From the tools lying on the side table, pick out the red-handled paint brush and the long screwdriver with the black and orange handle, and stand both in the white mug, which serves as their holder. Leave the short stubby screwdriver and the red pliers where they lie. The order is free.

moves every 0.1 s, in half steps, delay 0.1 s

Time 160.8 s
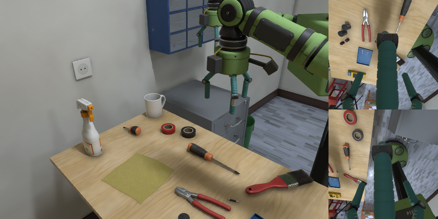C529 R543573502500600500501500600102e569545560 L538581403500600500500500600102e592550368

hold
L506506499
L516514496e519496488
L534534492500498500500e536504475
L556556487500494500500
L573582485500488500500
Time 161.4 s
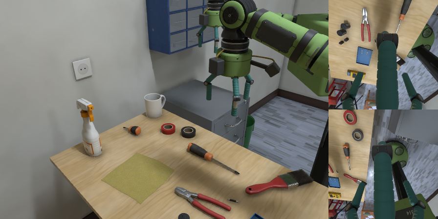C529 R543573502500600500501500600102e569545560 L540583403500600500500500600102e595550366

L584604484500482500500
L587616485502478499500
L583624487502476499500
L575632488502476499500
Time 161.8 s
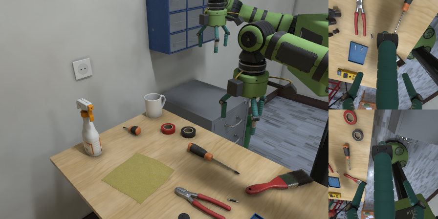C529 R543573502500600500501500600102e569545560 L552597400499600499492501600102e606556359

L564638489500474500500
L550638492500476500500
L538636496500480500500
L526616498502486499500
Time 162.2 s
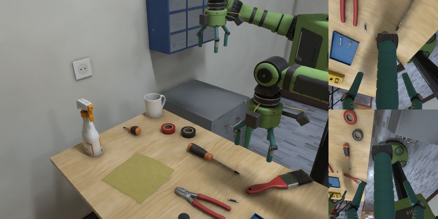C529 R543573502500600500501500600102e569545560 L562618398500600500479500598102e617562354

L515590499502490499500
L508556498
hold
hold
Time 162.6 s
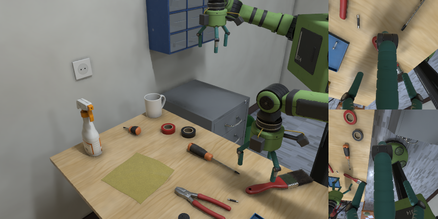C529 R543573502500600500501500600102e569545560 L565634398500600500472500596102e619566354

L500504500
hold
hold
L500502500
L500512500
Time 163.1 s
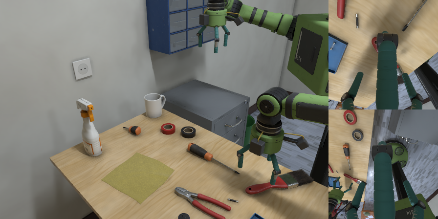C529 R543573502500600500501500600102e569545560 L566635398500600500472500596102e619566354

L500526500500502500468
L499550498
L501568497
L501574497
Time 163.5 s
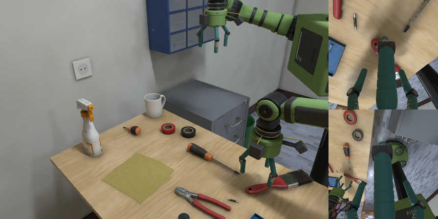C529 R543573502500600500501500600102e569545560 L566640398500600500472500596073e618567354

L501568497498500501500
L499550498
L499534498
hold
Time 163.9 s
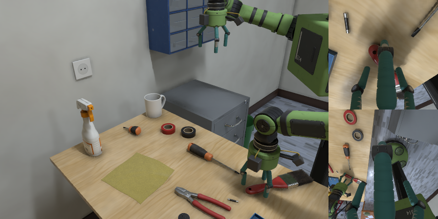C529 R543573502500600500501500600102e569545560 L565650398500600500472500596070e616569355

hold
hold
L498500501500500500482
hold
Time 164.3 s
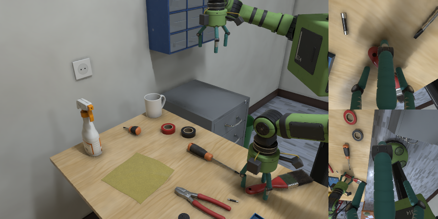C529 R543573502500600500501500600102e569545560 L565652397500600499472501596069e615570355

hold
L500500500
L500500500500500500460
L500500500500500500460
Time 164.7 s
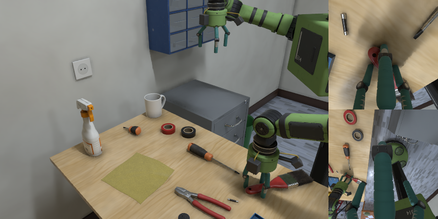C529 R543573502500600500501500600102e569545560 L565652397500600499472501596049e615570355

L499500498500500500460
L500500500500500500490
L500500500500500500490
L500500500500500500490
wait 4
L498488505
L493472513500502500500
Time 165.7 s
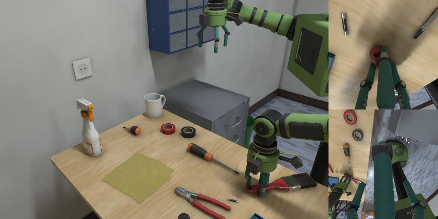C529 R543573502500600500501500600102e569545560 L565652397500600500472500596037e615570355

L478450532501510502500
L461432551501518502500e454484515
L442422575505526504500
L429418593507532510500
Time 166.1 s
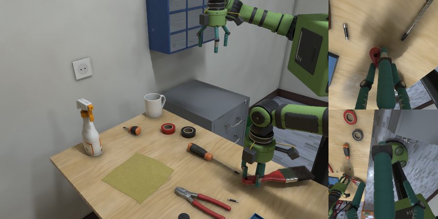C529 R543573502500600500501500600102e569545560 L562644403499600500478500597037e613569356

L422420603513534516500
L421422608516534523500
L419426609518532527500
L418430612520530530500
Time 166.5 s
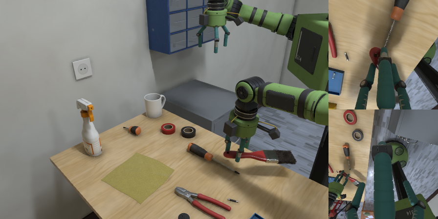C529 R543573502500600500501500600102e569545560 L550632418491599507496492600037e601567361

L416432613518528531500
L414432614519526533500e441486542
L414432614517526534500e439484547
L415434615516524532500
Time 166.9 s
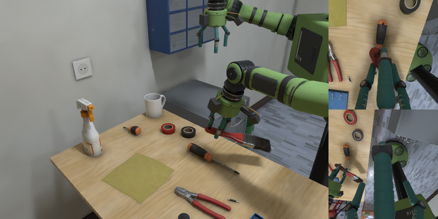C529 R543573502500600500501500600102e569545560 L537621436477595519513483598037e592565367

L416436617515524533500
L415438620515524533500
L414438621513524534500
L413438619513522534500
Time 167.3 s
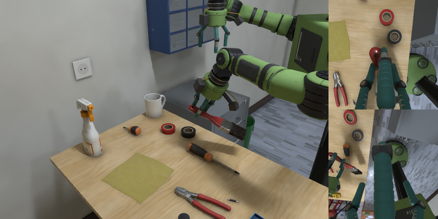C529 R543573502500600500501500600102e569545560 L523611454464588531529479593037e582563376

L412438617512522537500
L412438617512520537500
L411440620510520537500
L409442621511520539500
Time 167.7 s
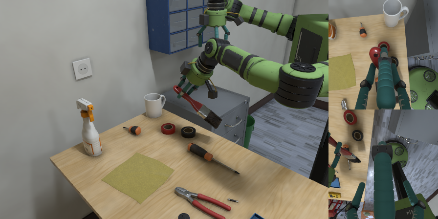C529 R543573502500600500501500600102e569545560 L510602472453578541544481588037e573563387

L411444620509518540500
L413444619510516542500
L414444616512514541500
L411444615515512542500
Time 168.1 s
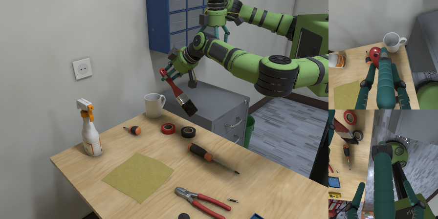C529 R543573502500600500501500600102e569545560 L496593491442565550556487582037e566563402

L411446615519508542500
L412450617524504542500
L414454614527502540500
L421462605527500535500
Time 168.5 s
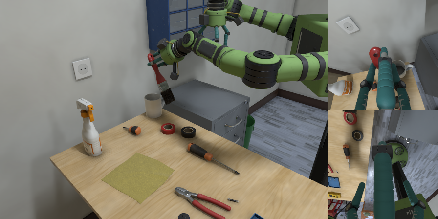C529 R543573502500600500501500600102e569545560 L482585510433546558562491578037e562564418

L437476584524500528500
L454488560516498519500
L473498534510498511500
hold
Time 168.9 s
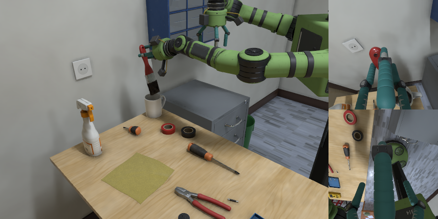C529 R543573502500600500501500600102e569545560 L472581523428528563563491577037e562567435

L493502504
hold
hold
hold
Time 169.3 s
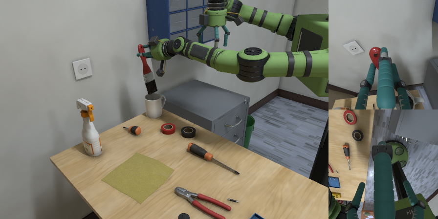C529 R543573502500600500501500600102e569545560 L471581524427526563563491577037e562568439

L499508503500502500500
L499520503
L504542503498504501500
L507562501
L510582497
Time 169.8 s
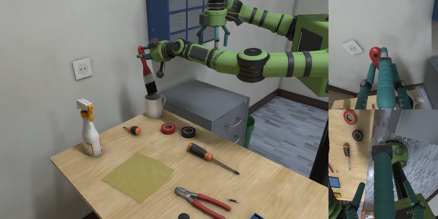C529 R543573502500600500501500600102e569545560 L471583525428527564564491576037e562569439

L509594495
L508594494
L509588495
L507572496
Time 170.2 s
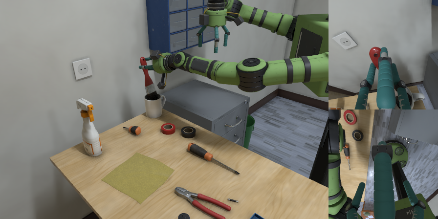C529 R543573502500600500501500600102e569545560 L472597524428527564565491576037e563577439

L505556497
L504536498
L502522499
hold
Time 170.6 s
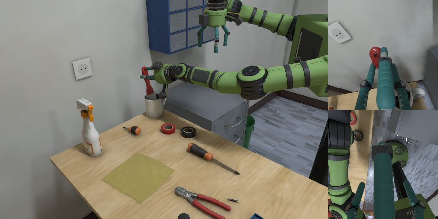C529 R543573502500600500501500600102e569545560 L473607523428527564565491576037e565583439

L500506500
hold
hold
hold
L500502500500500500540
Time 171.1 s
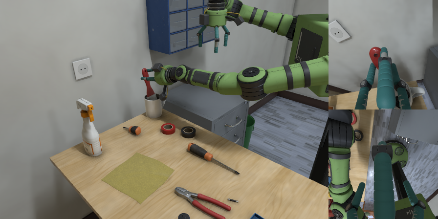C529 R543573502500600500501500600102e569545560 L473608524428527564565492576037e565584440

L500502500500500500540
L500502500500500500540
L500500500500500500540
L500500500500500500525
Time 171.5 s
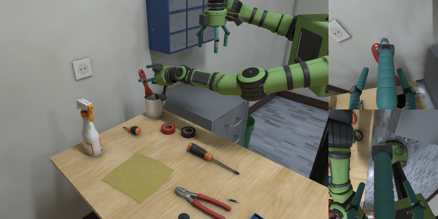C529 R543573502500600500501500600102e569545560 L473608524428527564565492576084e565584440

hold
hold
hold
L504498498
L506496495
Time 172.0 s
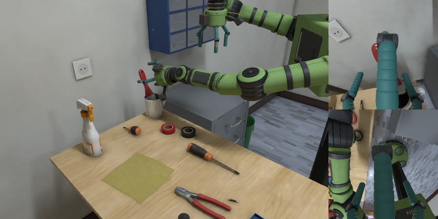C529 R543573502500600500501500600102e569545560 L473608524428527564565492576102e565584440

L515494486
L527490475
L545486452501500497500
L564482427501498493500
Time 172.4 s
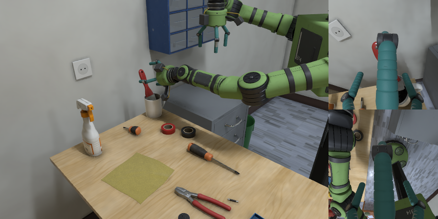C529 R543573502500600500501500600102e569545560 L476607521428527564565492576102e565586436

L578484406499496485500
L581490395496494471500
L577498395495492460500
L571508401493490452500
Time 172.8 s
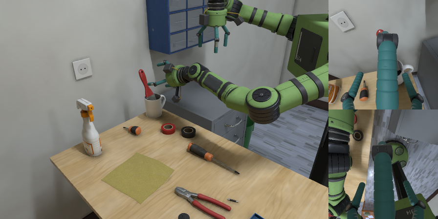C529 R543573502500600500501500600102e569545560 L487605507429534562562486578102e567591417

L566516405491488448500
L564520406491486448500
L561520404489484447500
L558520403489482447500
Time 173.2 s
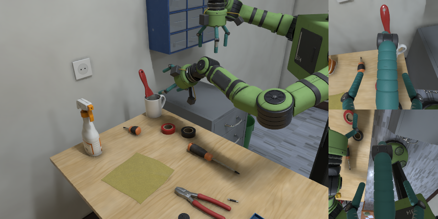C529 R543573502500600500501500600102e569545560 L497607492437554556551474582102e569586403

L555520402488480450500
L554524405488480450500
L552526404486478451500
L550528405486476451500
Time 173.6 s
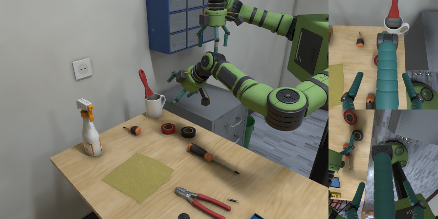C529 R543573502500600500501500600102e569545560 L506610477448572546534468589102e572581393

L548530406484474452500
L546534406483474453500
L546538409482472455500
L543542413482472455500
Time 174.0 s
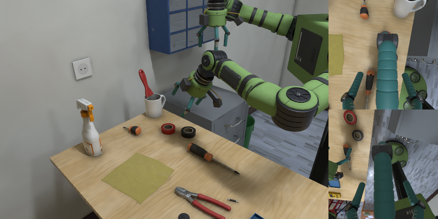C529 R543573502500600500501500600102e569545560 L513615463462586533514470594102e574578388

L541544418480470456500
L539544424479470459500
L537546432477470460500
L532546436475470461500
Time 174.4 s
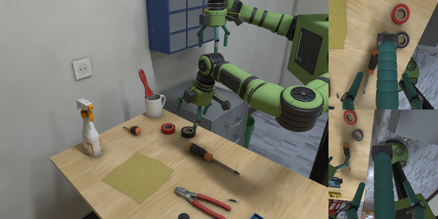C529 R543573502500600500501500600102e569545560 L519621450479596519492479597102e575577385

L530550444475470465500
L524556450476474470500
L518556461482480478500
L511550474487486484500
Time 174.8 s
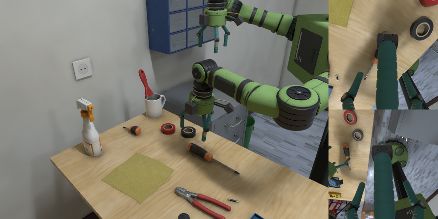C529 R543573502500600500501500600102e569545560 L524629441495600504475495597102e574577387

L506536486
L504522494
hold
hold
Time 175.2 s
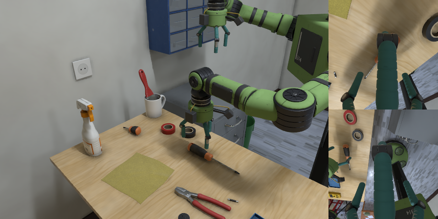C529 R543573502500600500501500600102e569545560 L525635438500600500470500595102e574579389

hold
L500500500
hold
L500506500
L500516500
L500536500498500501474
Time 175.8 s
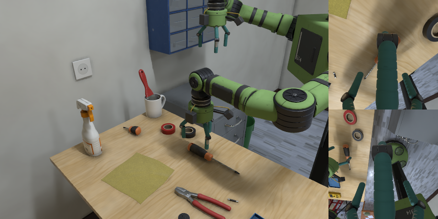C529 R543573502500600500501500600102e569545560 L525636439500600500470500595102e574579389

L501560502
L501574502
L501574502
L501560502
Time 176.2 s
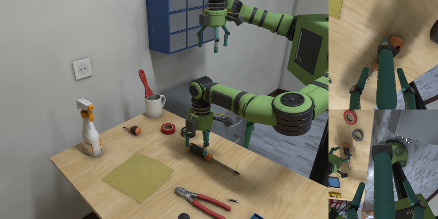C529 R543573502500600500501500600102e569545560 L525644439500600499470501595076e574582389

L498540501
L500524500
hold
hold
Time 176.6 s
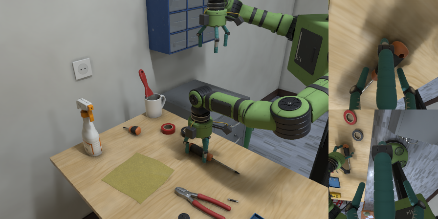C529 R543573502500600500501500600102e569545560 L525651439500600499470500595076e575586391

hold
L500500500500500500482
hold
hold
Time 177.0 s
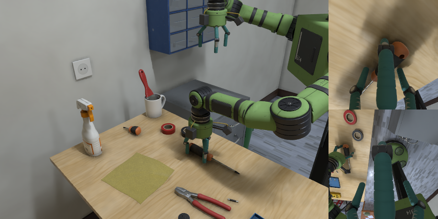C529 R543573502500600500501500600102e569545560 L525651439500600500470500595072e575586391

hold
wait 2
L500500500500500500460
L500500500500500500460
L500500500500500500460
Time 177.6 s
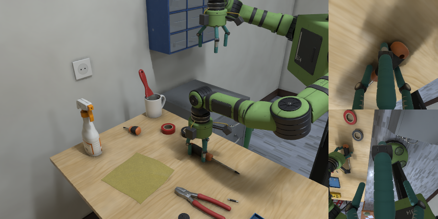C529 R543573502500600500501500600102e569545560 L525651439500600500470500595055e575586391

L500500500500500500460
L500500500500500500460
L500500500500500500460
hold
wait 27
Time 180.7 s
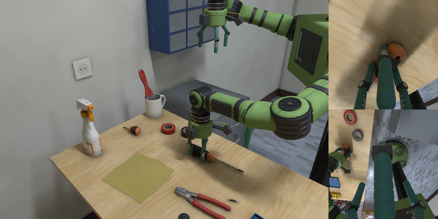C529 R543573502500600500501500600102e569545560 L525651439500600500470500595045e575586391

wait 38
L500490500
L499474503501500502500
L490444512505498504500
L479416524512494510500
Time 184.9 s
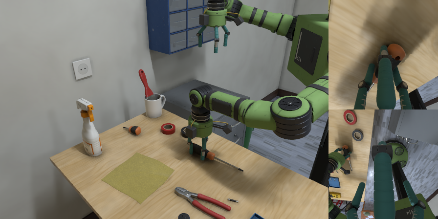C529 R543573502500600500501500600102e569545560 L525649439499600500470500595045e575586390

L464396539520490517500
L451390554528488524500
L440394567533486530500
L434400577537484533500
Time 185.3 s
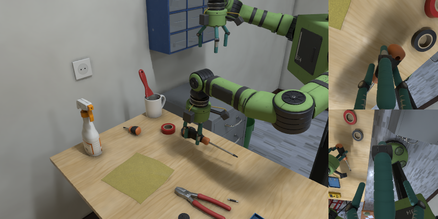C529 R543573502500600500501500600102e569545560 L519634445490599510466487593045e574581389

L425406586540484534500
L419410591541484533500
L414412596542486530500
L412414599542486530500
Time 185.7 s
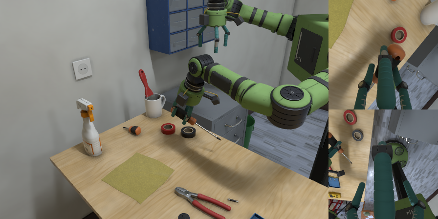C529 R543573502500600500501500600102e569545560 L508620458471591529463462585045e572579391

L410418605542486530500
L407424608542486530500
L405430609544488529500
L405436607547488530500
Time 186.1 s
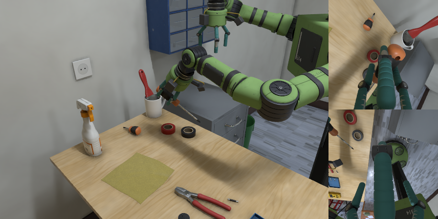C529 R543573502500600500501500600102e569545560 L493607475456577545465439571045e568578400

L408440606547490530500
L413444601547490530500
L418448598545492531500
L424454593545494531500
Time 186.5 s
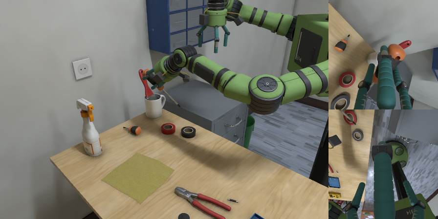C529 R543573502500600500501500600102e569545560 L479598491443556559472418551045e565580412

L429462586541496531500
L435470576535496529500
L450480560525498523500
L465490545517498516500
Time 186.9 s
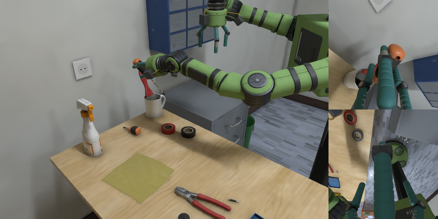C529 R543573502500600500501500600102e569545560 L468591504435533568485406531045e564582426

L480496526
hold
hold
hold
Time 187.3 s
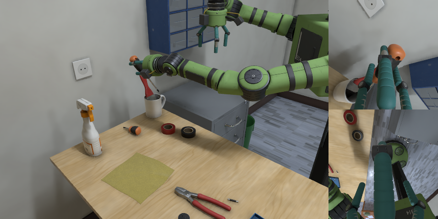C529 R543573502500600500501500600102e569545560 L465591509433526569490404526045e564582434

hold
hold
hold
hold
L500500500
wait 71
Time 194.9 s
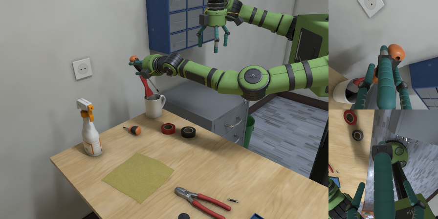C529 R543573502500600500501500600102e569545560 L465591509433526569490404526045e564581435

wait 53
L495500498499500503500
L492500497499500507500
L490498498495498516500
L495504498493498522500
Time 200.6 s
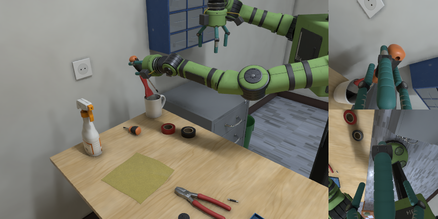C529 R543573502500600500501500600102e569545560 L464591509432525569491404527045e564581435

L504530498490498521500
L512560496494500514500
L517586494
L517596494
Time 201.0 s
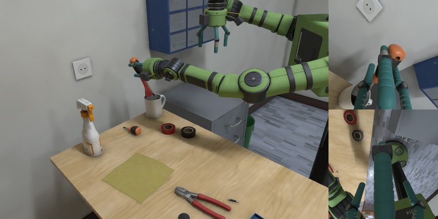C529 R543573502500600500501500600102e569545560 L464594508429521568501405531045e565585435

L516594492
L512584494
L511564495
L509546495
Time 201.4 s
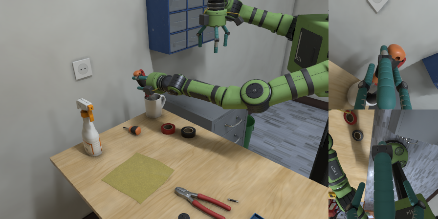C529 R543573502500600500501500600102e569545560 L467609507429520568502405531045e568593434

L506532499
L504518500
L503508501500500500500
hold
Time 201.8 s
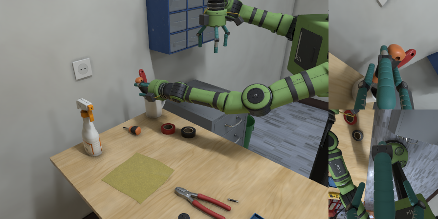C529 R543573502500600500501500600102e569545560 L468615507429521568502405531045e569596435

hold
hold
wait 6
L500500500500500500540
L500500500500500500540
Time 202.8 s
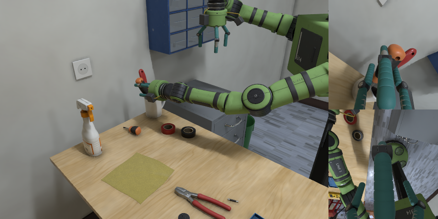C529 R543573502500600500501500600102e569545560 L468615507429521568502405531045e569597435

L500500500500500500540
L499498498500500500538
hold
hold
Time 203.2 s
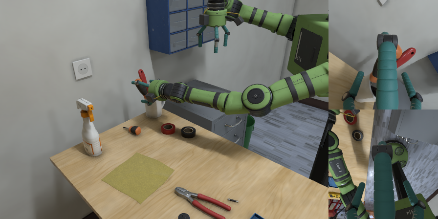C529 R543573502500600500501500600102e569545560 L468615507430521568502405531102e569597435

L501500497
L507498492
L519496481e508518455
L538492465e519536427
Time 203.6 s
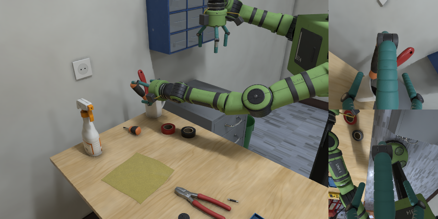C529 R543573502500600500501500600102e569545560 L468615506430521568502405531102e569597434

L556488451e534554413
L573482431e550568400
L590478413
L600478401
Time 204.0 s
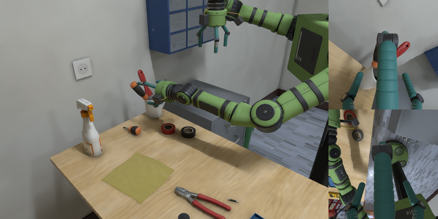C529 R543573502500600500501500600102e569545560 L477613498430521568502405531102e573604422

L606482396
L595488409
L574494430
L550498457
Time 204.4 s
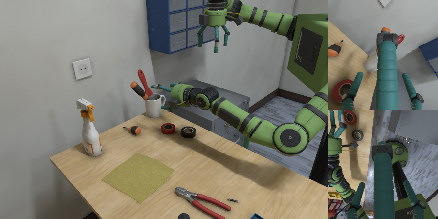C529 R543573502500600500501500600102e569545560 L492610483429521567502405531102e585613404

hold
hold
hold
hold
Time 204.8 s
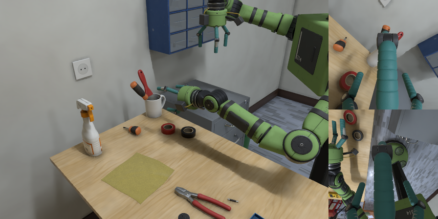C529 R543573502500600500501500600102e569545560 L497610479429521568502405531102e590615398

hold
L500500500
hold
hold
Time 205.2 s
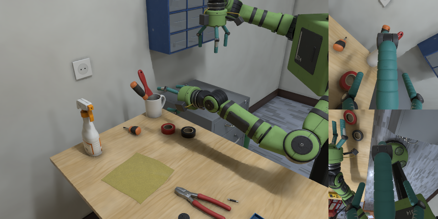C529 R543573502500600500501500600102e569545560 L497610479430521568502405531102e590615398

hold
hold
hold
hold
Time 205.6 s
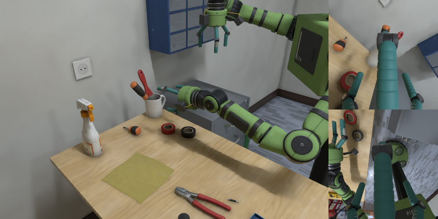C529 R543573502500600500501500600102e569545560 L497610479430521568502405531102e590615398

done
